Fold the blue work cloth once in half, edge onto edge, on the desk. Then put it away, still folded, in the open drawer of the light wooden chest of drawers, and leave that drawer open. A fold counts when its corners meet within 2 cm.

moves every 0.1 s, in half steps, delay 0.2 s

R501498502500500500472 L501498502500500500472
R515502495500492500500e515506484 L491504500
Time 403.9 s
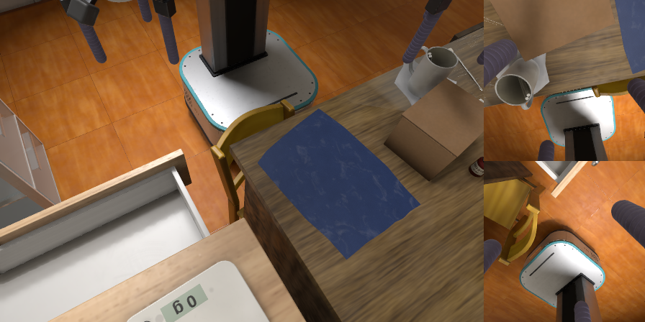C561 R459598357500600500413500450116e466466428 L577594354500600500413500450116e580492446

R536510482500478500460e529510471 L475514498500496500460
R551518472500468500460e524514461 L463524495500496500460
R558522469500464500474e513516457 L455528494500496500460e491520480
R558520469500464500500 L454526495500496500477e498522481
R553516471499464498500 L461522496498494501500e499520483
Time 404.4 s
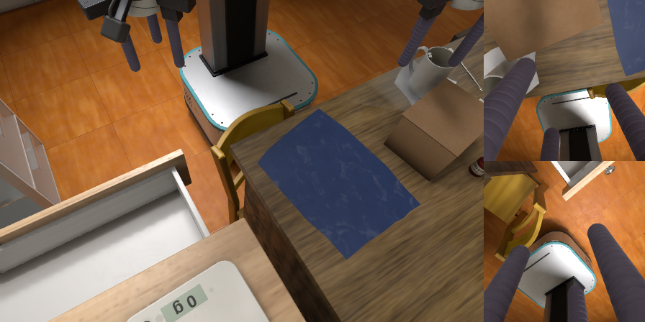C561 R467601352500600500424500436059e470468423 L571598353500600501414500448070e578493444

R551516472497464499500 L463520497e502520481
R553516471497464499500 L465520496500496500500e507524481
R556518472499464498500 L464522494500494500500e506528480
R555520471500464500500 L463524495e504528480
R557518470500464500500 L460522494498496501500e502528479
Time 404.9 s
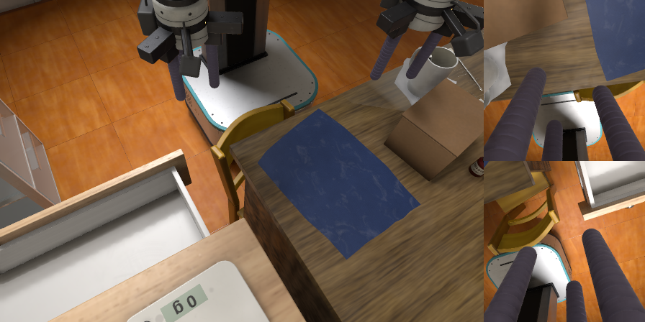C561 R482607343500600500450500413052e472472413 L560604351500600501417500444052e577498440

R557518470499464498500 L460522494498494501500e502530479
R557518470499464498500 L459524497e501532478
R557518470497464499500 L460522494500496500500e501534478
R557518470497464499500 L460524494500494500500e498538477
R557518470500462500500 L461524496e496538477
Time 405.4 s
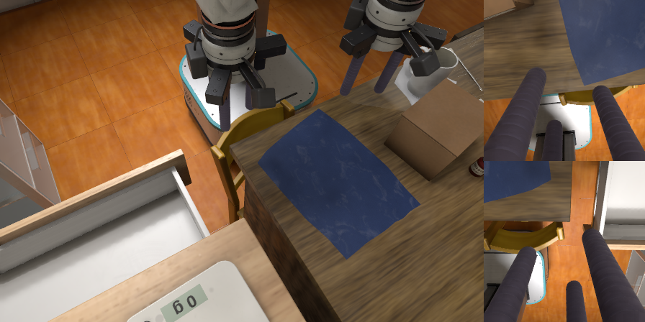C561 R497613334500600501483501402052e475479401 L549611349500600500419500441052e578505435

R551518472500466500500 L463522495498496501500e498536481
R544514476499472498500 L468518497498496501500e500534480
R531508486499480498500 L478512499e502528486
R514502496 Le503516492
hold
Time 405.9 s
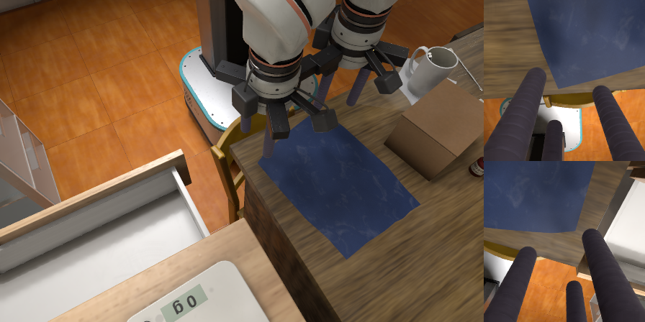C561 R511618325500600501514501401052e479487392 L539618347500600500422500438052e577513430

hold
hold
hold
R501496502 L501498502500498500500
R502494504 L502496504
hold
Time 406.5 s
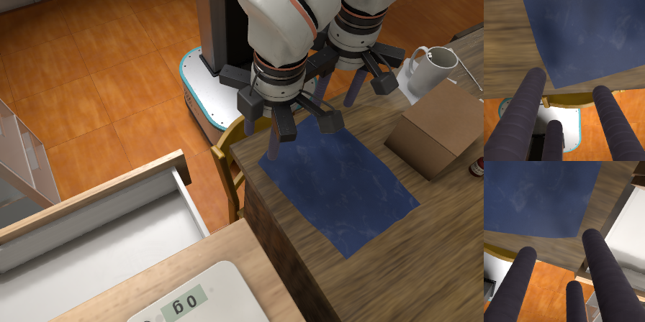C561 R511618325500600500515500401052e479488391 L539618347500600500422500438052e577514429

hold
hold
R518506485 L518504485
R537516466 L536510464
R554524449 L550514446
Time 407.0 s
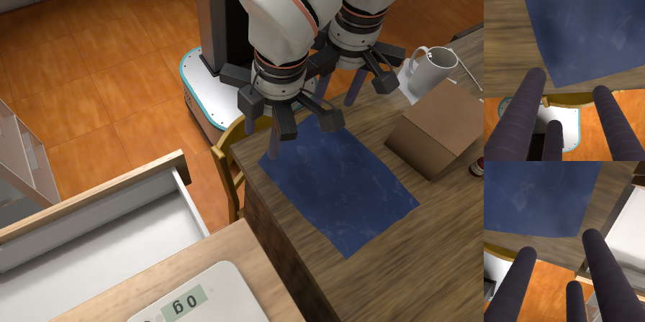C561 R512618325500600500515500401052e479487391 L539618347500600500422500437052e577514430

R559528442 L556516439
R557528446498500501500 L552518445e501576473
R548528456 L542518457499502498500e495572480
R531530472 L529516471e489558485
R515532489 L515518484e490544492
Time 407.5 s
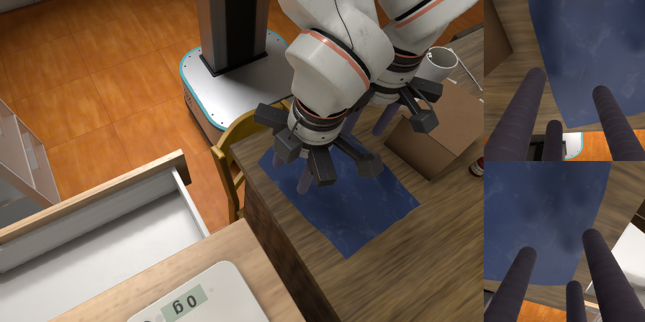C561 R525625312500600501515501401052e488501381 L551622333499600501422500437052e578529424

R505532498 L506520495e496534495
R503530501 L503516501
R502518504 L500508504
L499502503
L501500502
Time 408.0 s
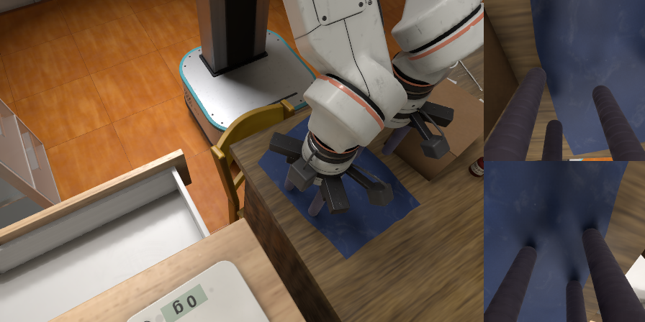C561 R529633307500600500515500401051e492509377 L556628328500600501422500438052e577538421

hold
R500508504500500500490
R501506506500500500490
R503506507501500502490
R503506507501500502490
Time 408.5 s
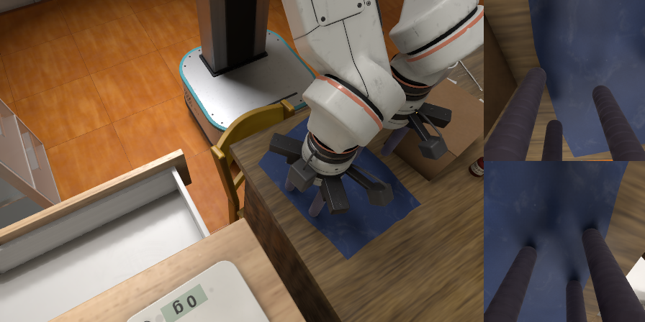C561 R529633307501600500515500401051e492510377 L555628328500600500422500438052e577538421

R503506507500500500490
R503506507500500500490
R501506508499500503490 L501500502
R501506508499500503490 L501502502
R503506507500500500490 L502502504
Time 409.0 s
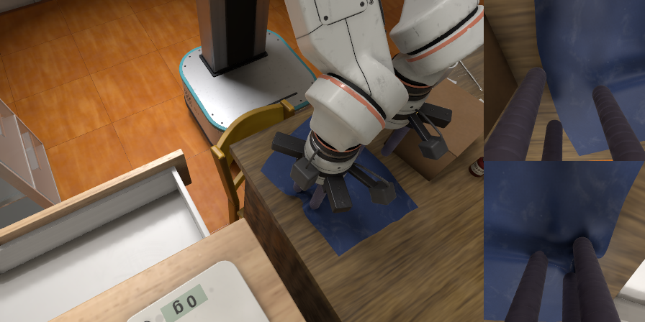C561 R531633308501600500515500401029e493509377 L556628328500600500422500438052e577538421

R503506507500500500490 L500502504
R501506508501500502494 L500504504
R501506508501500502495 L501504502
R501506508502500499495 L501502502
R501502506507500492495 L498504501
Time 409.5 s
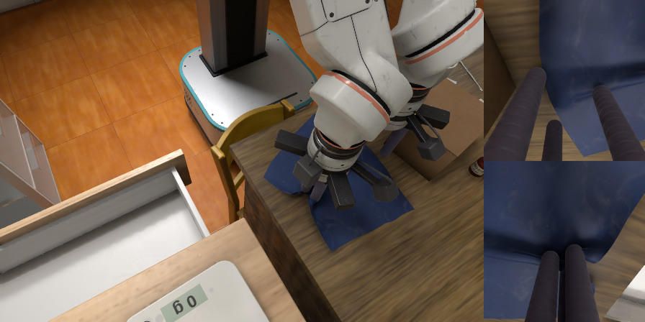C561 R531633309500600500515500401009e494509378 L555629328500600500422500438052e577539421

R498498505511500486500 L495506498
R497496503512500483500 L491510495
R500494504513500485500 L489510496
R499492503510500489500 L493512499
R499494503507500492500 L499514503498500501492
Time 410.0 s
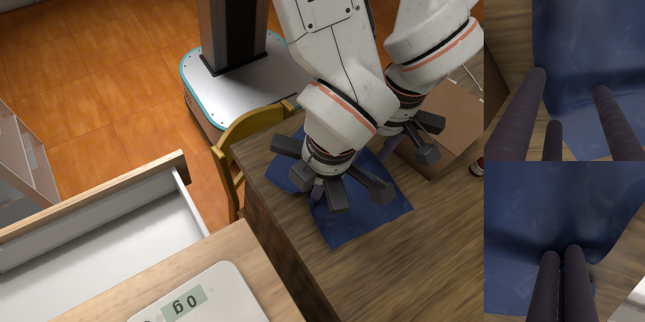C561 R532633309509599506516505401009e487510374 L554632327500600501422501438052e575542420

R499496503504500494500 L501508502
R502496504502500495500 L499504503500500500490
R501498502503500497500 L496504502500500500490
R501498502 L496504502500500500490
R501498502502500499500 L496504502500500500490
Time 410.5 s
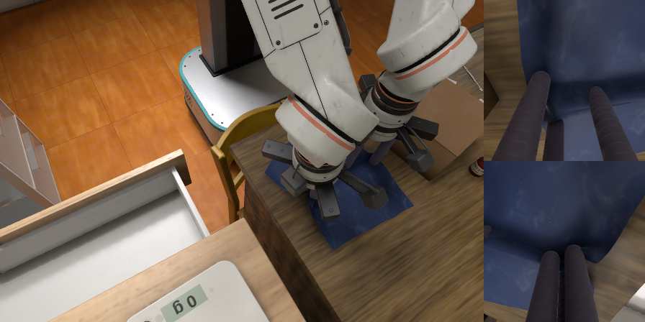C561 R532632309516598513516510402009e481513371 L553634326500600500422500438042e573545420

L496504502500500500490
L496504502499500498490e494528496
L495504502500500500490e494528496
L496504502500500500493e494530496
L496506502500500500494e492530497
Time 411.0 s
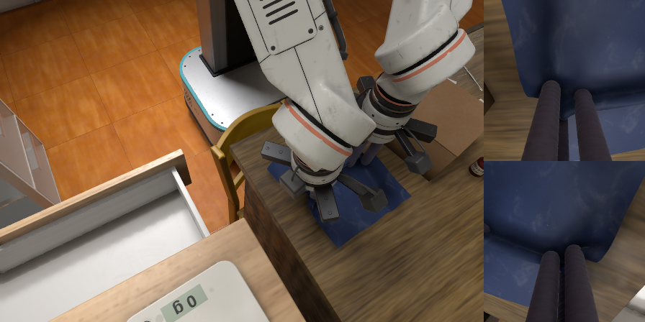C561 R532632309517597514516511402009e480514371 L552634325500600500422500438014e572547420

L497504503e489526496
R501496502 L497504503e493522499
R501490502495500504500 L497494503495500504500
R502482504490500511500 L498482505491500509500
R502476505488500512500 L501468506490500511500
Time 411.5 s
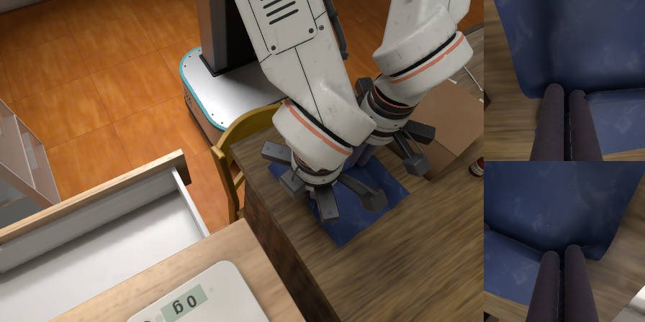C561 R532632309517598514516511402009e480514371 L551634325500600500422500437009e572550419

R501472506489500509500 L499460507491500509500
R495462509491500504500 L495456509492500501500
R492452510493502499500 L492452510492500497500
R492452510493502494500 L492452510494498496500
R495460509496500495500 L496460511497498497500
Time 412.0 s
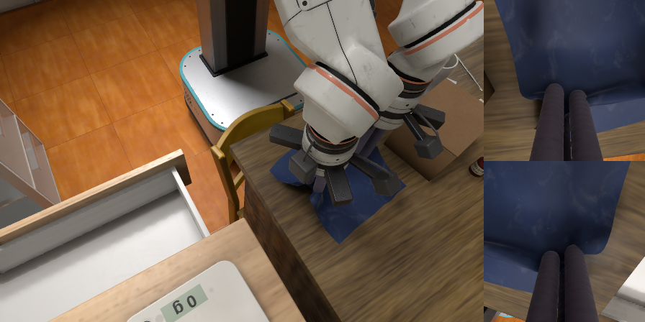C561 R532626310509599505516504401009e485505377 L551626325494599492422490438009e582537422

R498478505 L499476507497500499500
R502494504500500500500
hold
R501498502
R499496503
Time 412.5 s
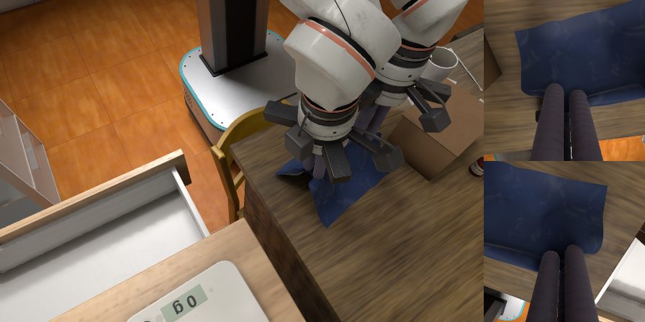C561 R530618312512599502515500401009e481499381 L549618327496599488422489438009e583529425

hold
R499496503
R499496503 L500498504
hold
L502496504
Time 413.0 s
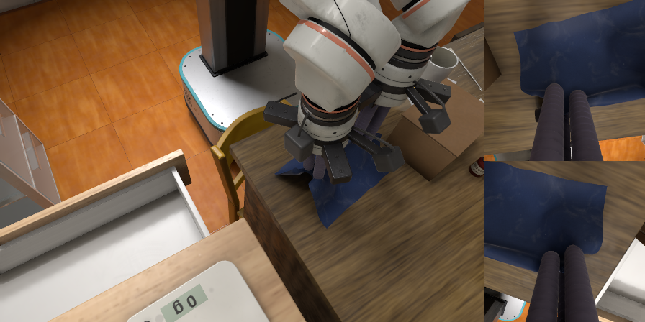C561 R530618311512599501515500401009e481498381 L549618327496599488422489438009e583529424

R502496504 L502496504
hold
hold
hold
R491476515497500499500 L494472516499500498500
R483456530497500497500 L485448531497500497500e509458516
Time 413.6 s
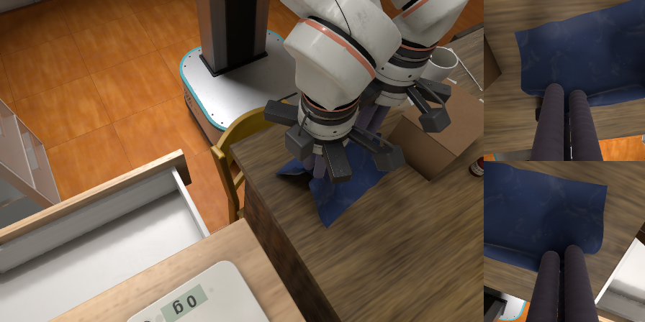C561 R530618312512599502515500401009e481498381 L549618327496599488422489438009e583528425

R474444549497502497500e477450541 L474436549497502497500e513444525
R465450564499504498500 L466442561499504498500e511442528
R456468577503508503500 L460462571503506501500e510452526
R449488585507510506500 L454486578506510504500e513466523
R446496588507510506500 L450496582507512506500e511472519
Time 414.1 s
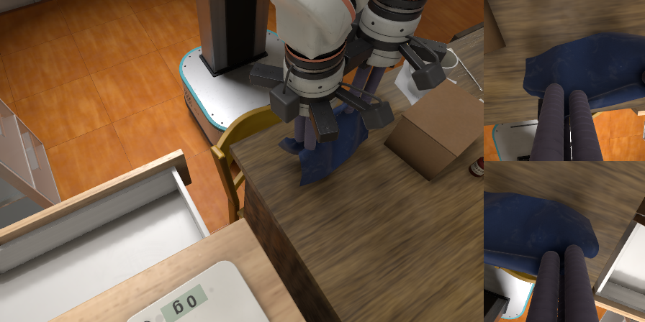C561 R525608321515599498513497401009e475486391 L544606336498599486421490439009e586515431

R447496590507510506500 L451496581507512506500e510476517
R445498591509510505500 L450498582509512505500e508482514
R448502588509510505500 L452504579509512505500e507488510
R456514573506508504500 L460518567506510504500e504494505
R467530557503506503500 L471532553503508503500e501504497
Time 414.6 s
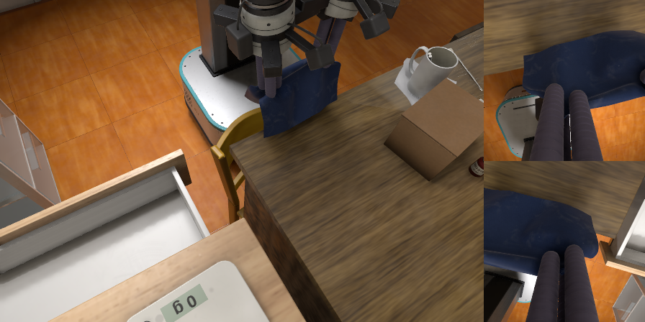C561 R510606345511599503504502400008e468475406 L531604358493599492416490447009e589505437

R478546539501506502500 L483546534503506501500e498514490
R490556522501504502500 L492558517501506502500e498526481
R504554498 L505558496e500536476
R515548475500502500500 L516554477e504544474
R524534461 L526538460500500500500e504544476
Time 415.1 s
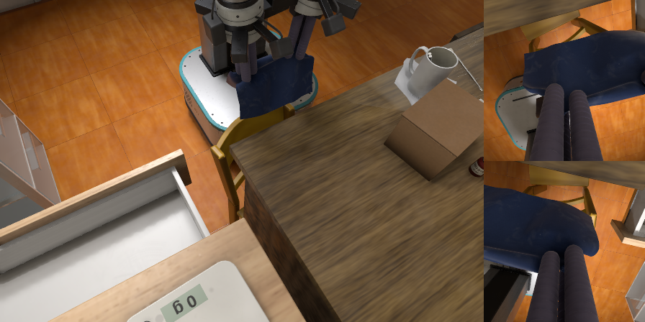C561 R502616358509599505497505400008e467474407 L523615369491599495412490453009e589506437

R530518451 L530520451e505542478
R534504445 L533508447e505540482
R534498445 L535504447e503540483
R534498445 L536502444e501542482
R534502445 L535502442e498544481
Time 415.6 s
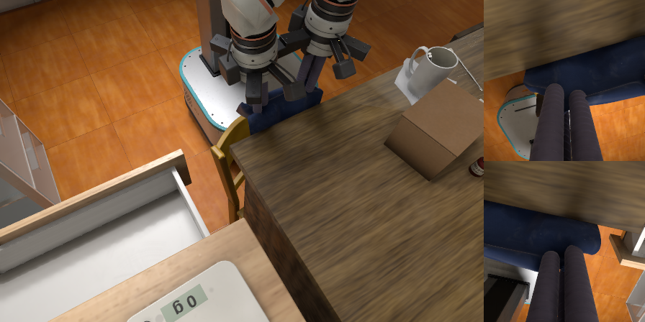C561 R509625346509599506496506400008e473483395 L530624358490599496412490454009e590516431

R535506442 L533506443e494546481
R535506442 L534506445e491548480
R534506445 L534506445e486550480
R533506447 L534508445e482554480
R532508450 L531510448e479556483
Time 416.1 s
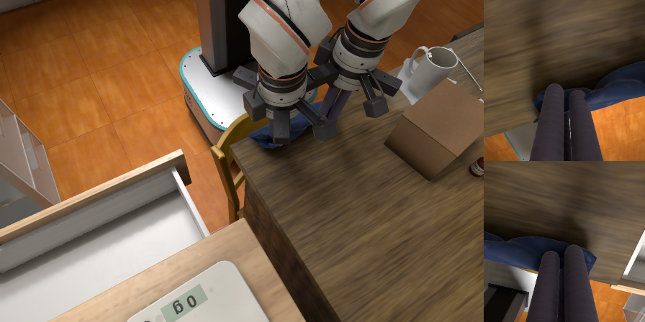C561 R518626330509599506497506400008e479491387 L540626342490599496412490454009e589527426

R528510454 L528510454
R523512463 L522512466
R518514472 L517512475
R509508487 L509508487
R504500498
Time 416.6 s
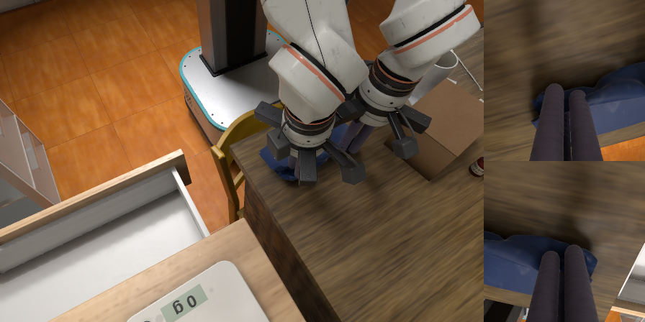C561 R526629316509599506497506400008e485501380 L547629328490599496412490454009e583541422

hold
L502496504
hold
hold
R501498502 L501498502
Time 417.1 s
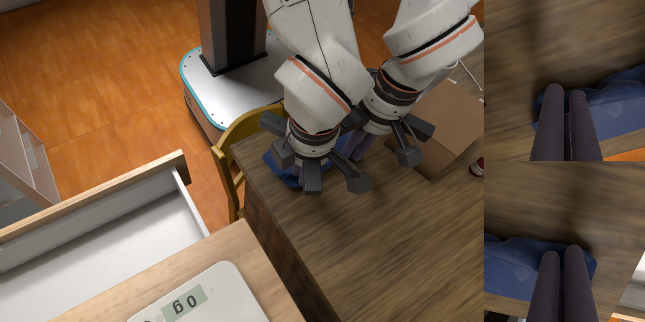C561 R527630314509599505497505400008e486503378 L549630326491599495412490454009e582543421

R501500502 L501498502
hold
R501498502 L502498504
L502498504
hold
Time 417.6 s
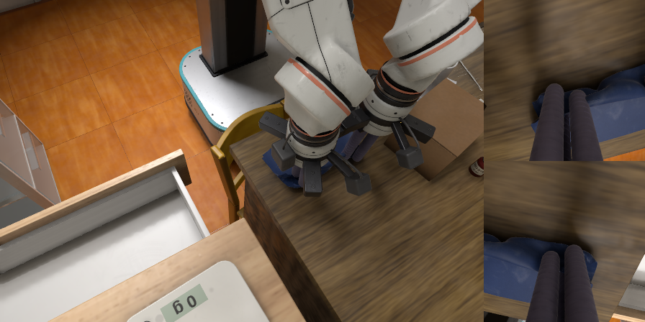C561 R527631314509599505496506400008e486504378 L549631326491599495412490454009e581544421

R498498501498500501515 L502498504499500498511
R497498499497500503512 L504498505500500496500
R496498500496500506523 L507498506502500495522
R494498501496500506500 L508498507504500494500
R493498499496500506520 L506500508504500494511
R493498499496500506500 L506498508502500495500
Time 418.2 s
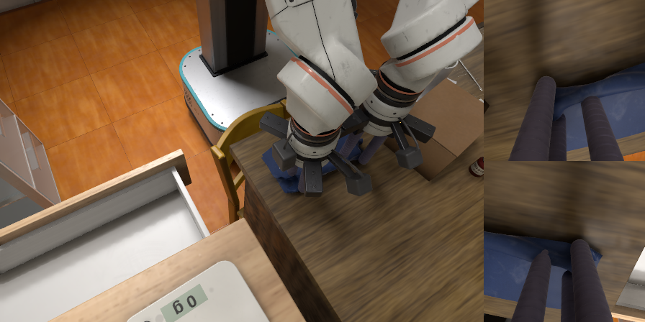C561 R527631314507600504496504400022e487503379 L549631326493600496412492454031e580543421

R496498500498500505508 L505496506502500495508
R496496500498500505500 L508496507504500494500
R494484501498500505500 L504486509
R495464502497500503500 L503464507501500497500
R493452510 L501448517
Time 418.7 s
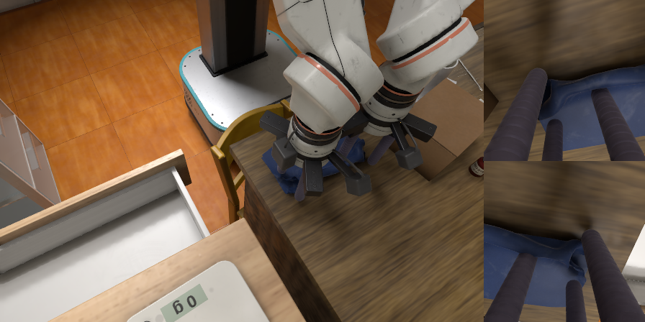C561 R525631313502600501496501400050e490503380 L551631327499600500412499453050e577544420

R490452518 L496446530
R488464521500498500505 L498454543500502500500e536450517
R486480522 L495466557500504500500e545450521
R486490522500498500503 L494476564500506500500
R486492526500496500500 L491476572501506502500
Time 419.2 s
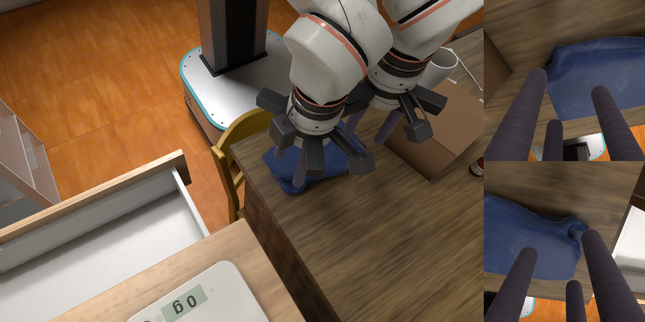C561 R523621316500600500497500400050e488496386 L551620332500600500411500454050e583532423

R482492532 L491472581503506501500
R479490536500496500500 L490470588502506499500e537444538
R478490539 L490470593502506499500e539448542
R480492533501498502500 L491472586503506501500
R486494526501498502500 L493478567503506501500
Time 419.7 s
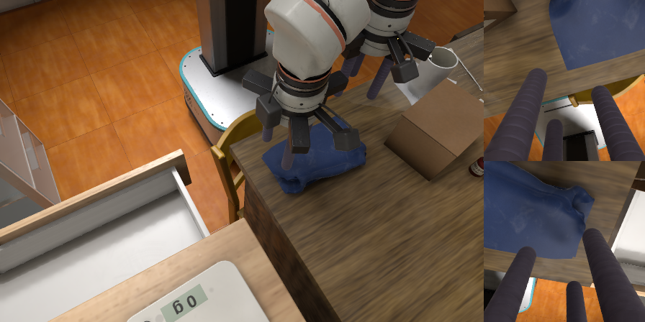C561 R518619323501600500500500400053e485490390 L549613352500600499409500459050e594514433

R490496518500498500504 L497486541
L498494521
hold
R501498502500500500497
hold
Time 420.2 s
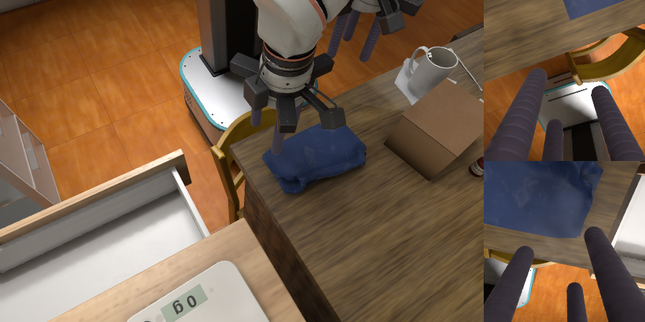C561 R514618329500600500502500400057e482486393 L547608367500600500407500462050e599505441

hold
R501498502500500500507
R501498502
hold
L501498502
hold
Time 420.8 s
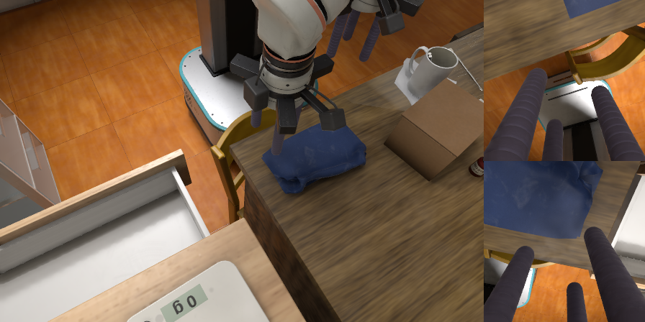C561 R514618328500600500502500400054e482487393 L547608367500600500407500462050e599505441

hold
R513512490
R526528475
R530540473
R525540478
R516536486
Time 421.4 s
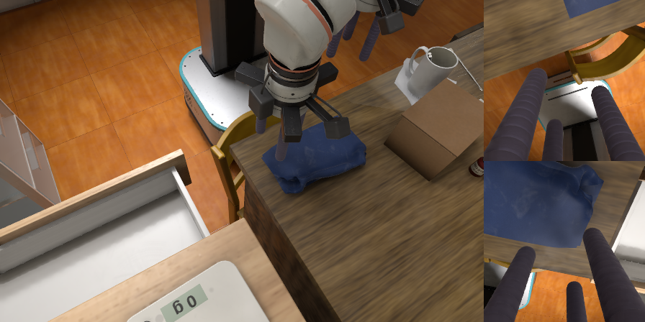C561 R517621326500600500502500400054e484490390 L547608367500600500407500462050e599505441

R506532495
R501532502
R500530504498500501491
R501516506
R501508511500500500490
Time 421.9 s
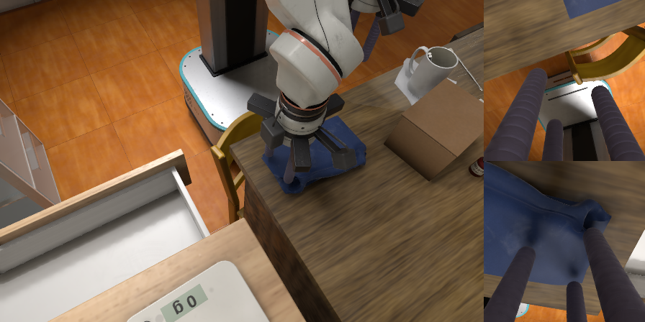C561 R520632322500600500501500400054e488498384 L547608367500600500407500462050e599505441

R500508513500500500490
R498508514500500500490
R498508514501500502490
R498508514501500502490
R498508514498500501490
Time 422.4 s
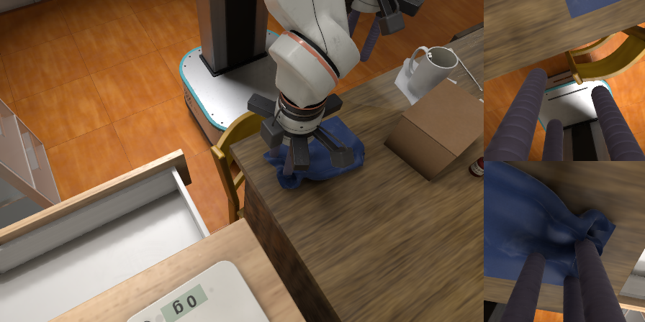C561 R521633323501600500502500400033e489498384 L547608367500600500407500462050e599505441

R499508516500500500490
R499508516501500502492
R499508516501500502493
R500508513500500500495e513504500
R500506509500500500495e511506499
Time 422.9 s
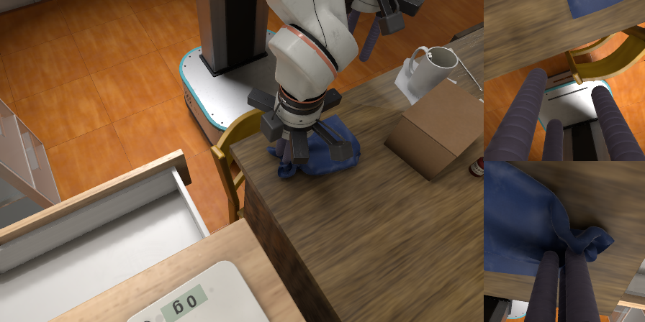C561 R521633326500600500501500400010e489497385 L547608367500600500407500462050e599505441

R499496507501500502495
R498482505
R496468502
R493458499
R488450497
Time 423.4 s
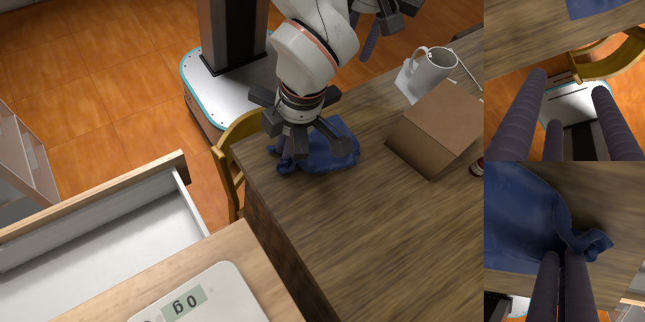C561 R521632327500600500501500400009e490495387 L547608367500600500407500462050e599505441

R486446493
R486450493
R489460494
R495476498
R498490501
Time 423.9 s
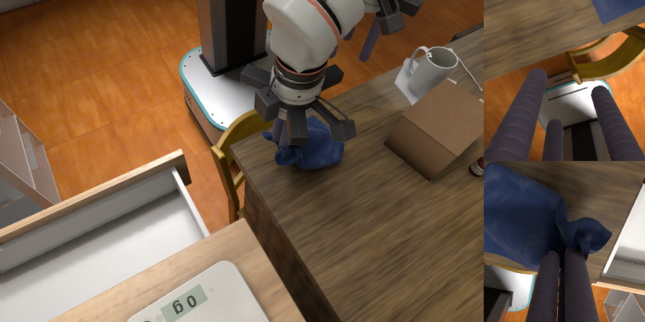C561 R517620326500600500501500400009e485489391 L547608367500600500407500462050e599505441

hold
hold
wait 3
R471492500
R437484496
R412478494
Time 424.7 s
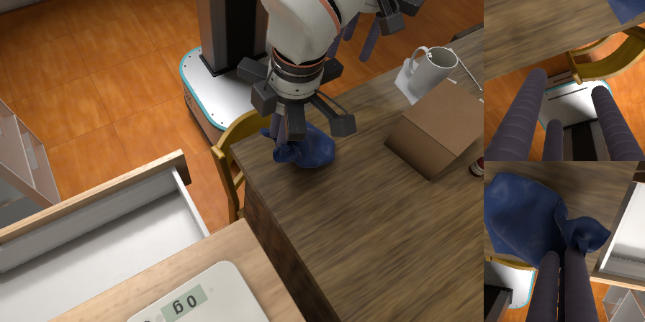C561 R517617325500600500501500400009e484488392 L547608367500600500407500462050e599505441

R403482494500502500500
R404510491
R414542491
R435572492
R455590492
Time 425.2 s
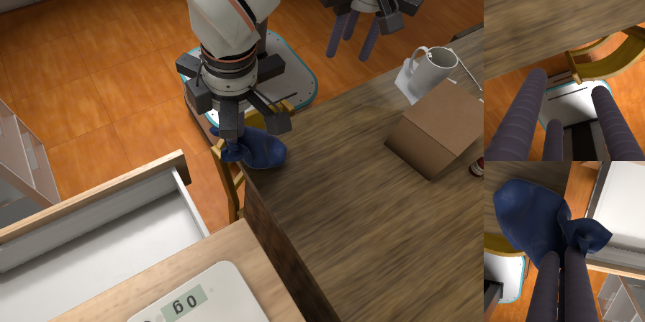C561 R494615323501600500501500400009e469485392 L547608367500600500407500462050e599505441

R466598493498502501500e506558445
R468598493e504564446
R464596488e495570445
R458590484
R452582478496500502500
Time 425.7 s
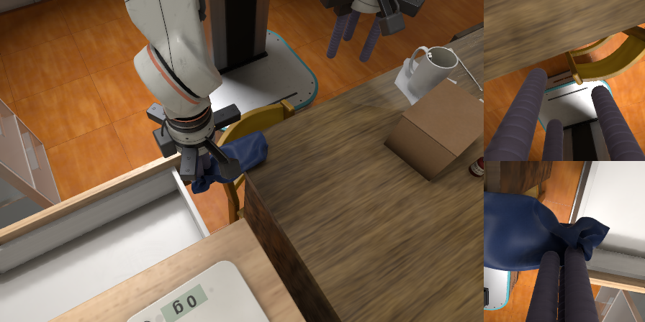C561 R480640320500600501500501400009e465498379 L547608367500600500407500462050e599505441

R447574471
R444570468497500503500
R442568469495500504500
R445564470
R446558469496500502500
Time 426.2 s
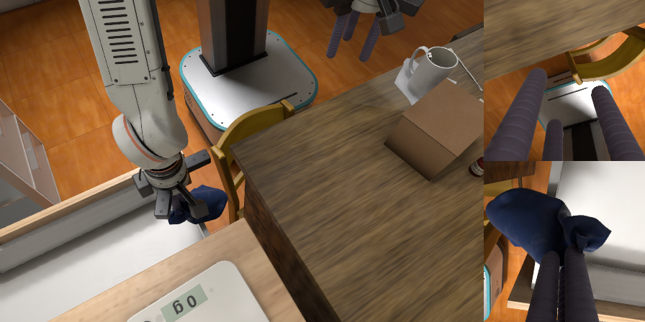C561 R466663313498600500500500400009e460517367 L547608367500600500407500462050e599505441

R449554470496500502500
R450552472496500502500
R450550472495500504500
R452550471
R455548474
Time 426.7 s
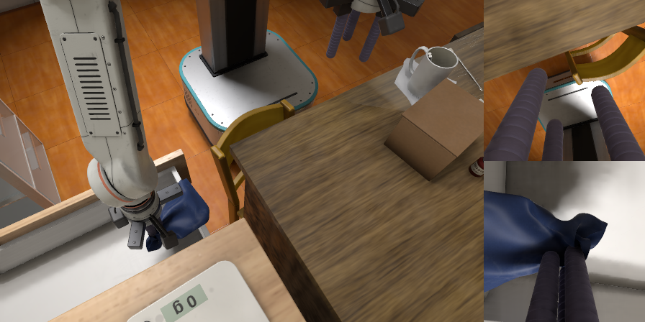C561 R451680305496600498500498400009e452535362 L547608367500600500407500462050e599505441

R459544477
R461538478
R463536482498500501500
R468534484
R474534486
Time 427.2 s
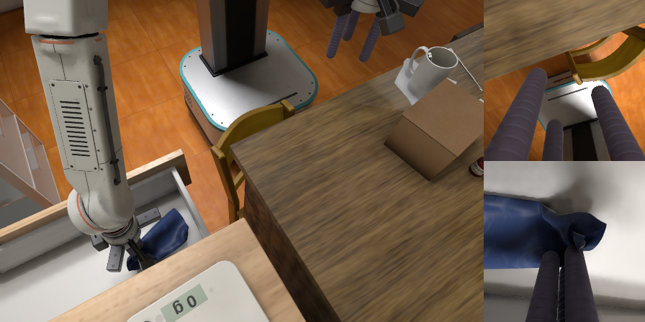C561 R439694297495600497500497400009e447552360 L547608367500600500407500462050e599505441

R482530490
R492524497
R497512499
R499506503498500501500
hold
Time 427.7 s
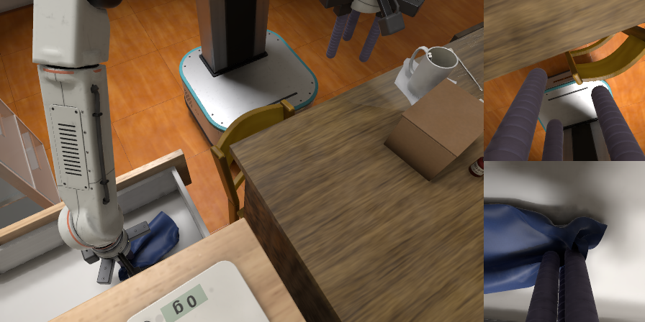C561 R433703294495600497500497400009e444565361 L547608367500600500407500462050e599505441

hold
R499506498500500500514
R499506494500500500520
R500506491
R501506493498500501526
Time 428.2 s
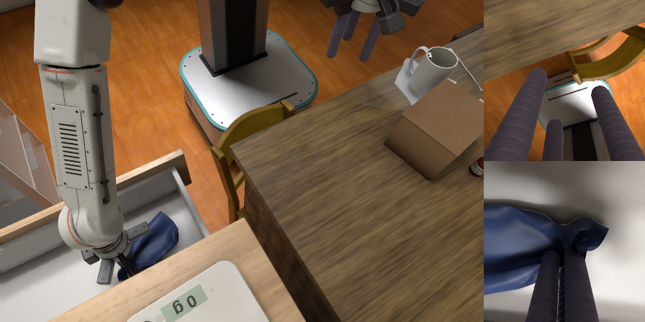C561 R433703293495600496500496400009e444566361 L547608367500600500407500462050e599505441

R500506496
R500506496500500500511
R500506491
R501502493
R503484497
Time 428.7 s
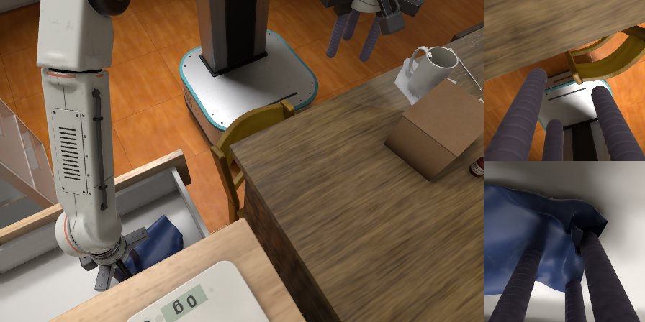C561 R433703290495600496500496400050e445569362 L547608367500600500407500462050e599505441

R502460499
R501442502
R501434506
R500422509502500499500
R499410512503500497500
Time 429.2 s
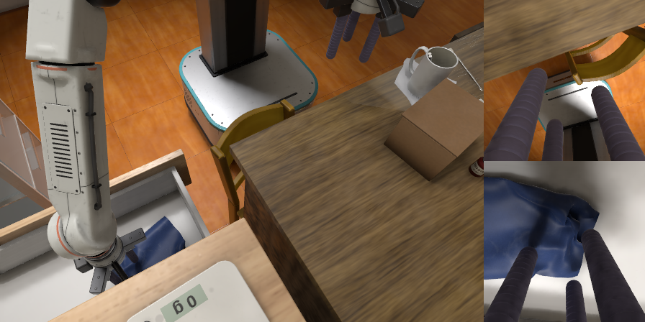C561 R433696289495600496500496400050e444562361 L547608367500600500407500462050e599505441

R499404516505500496500e484422509
R498402519505500496500e492422512
R497402523505500496500e501424513
R495402528506500495500e506422519
R493402538e516418521
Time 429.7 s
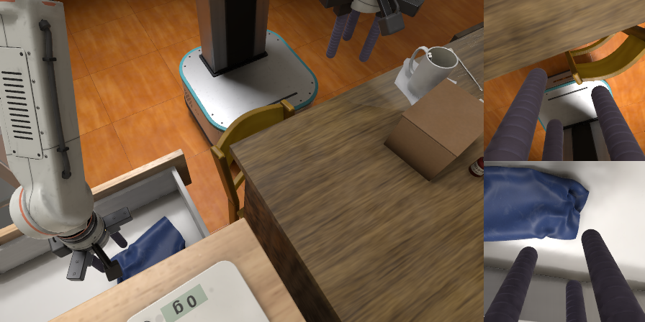C561 R432673291498600497500497400050e439539363 L547608367500600500407500462050e599505441

R487404550e521412528
R485408558e512414536
R483414565
R485430558
R489448544
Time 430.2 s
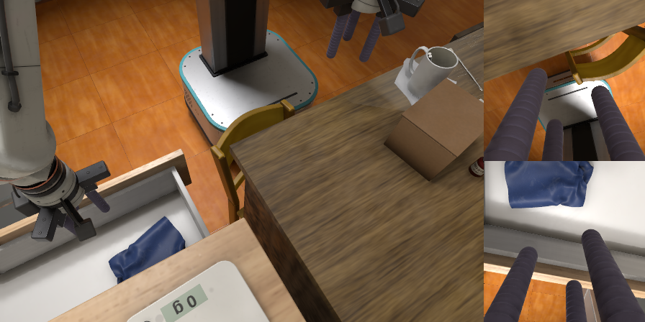C561 R429647302500600499500499400050e442513372 L547608367500600500407500462050e599505441

R495470527
R499486512
hold
hold
hold
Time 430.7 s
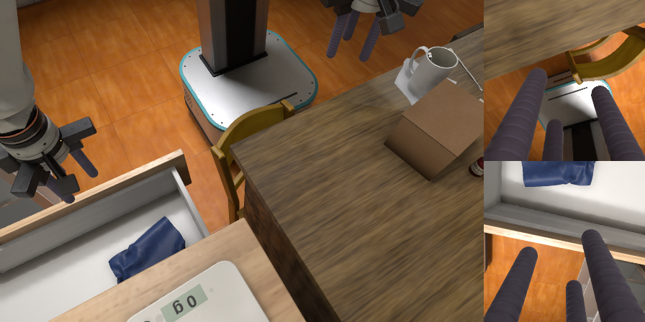C561 R427636312500600500500500400050e440501380 L547608367500600500407500462050e599505441

hold
hold
R501496502
hold
hold
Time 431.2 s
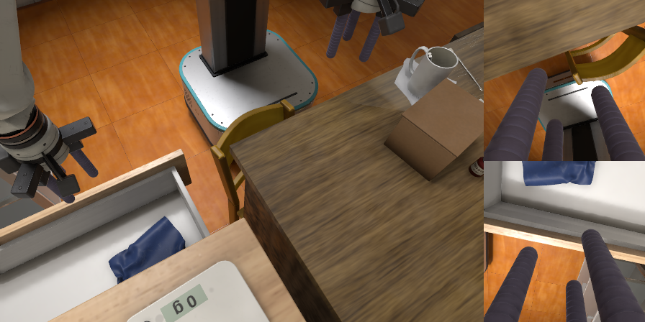C561 R427636312500600500500500400050e440501380 L547608367500600500407500462050e599505441

hold
hold
hold
hold
hold
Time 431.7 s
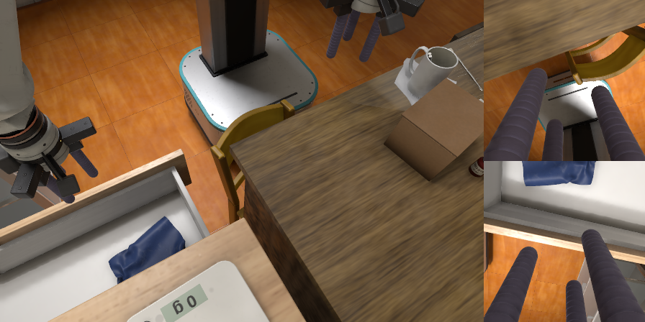C561 R427636312500600500500500400050e440501380 L547608367500600500407500462050e599505441

done
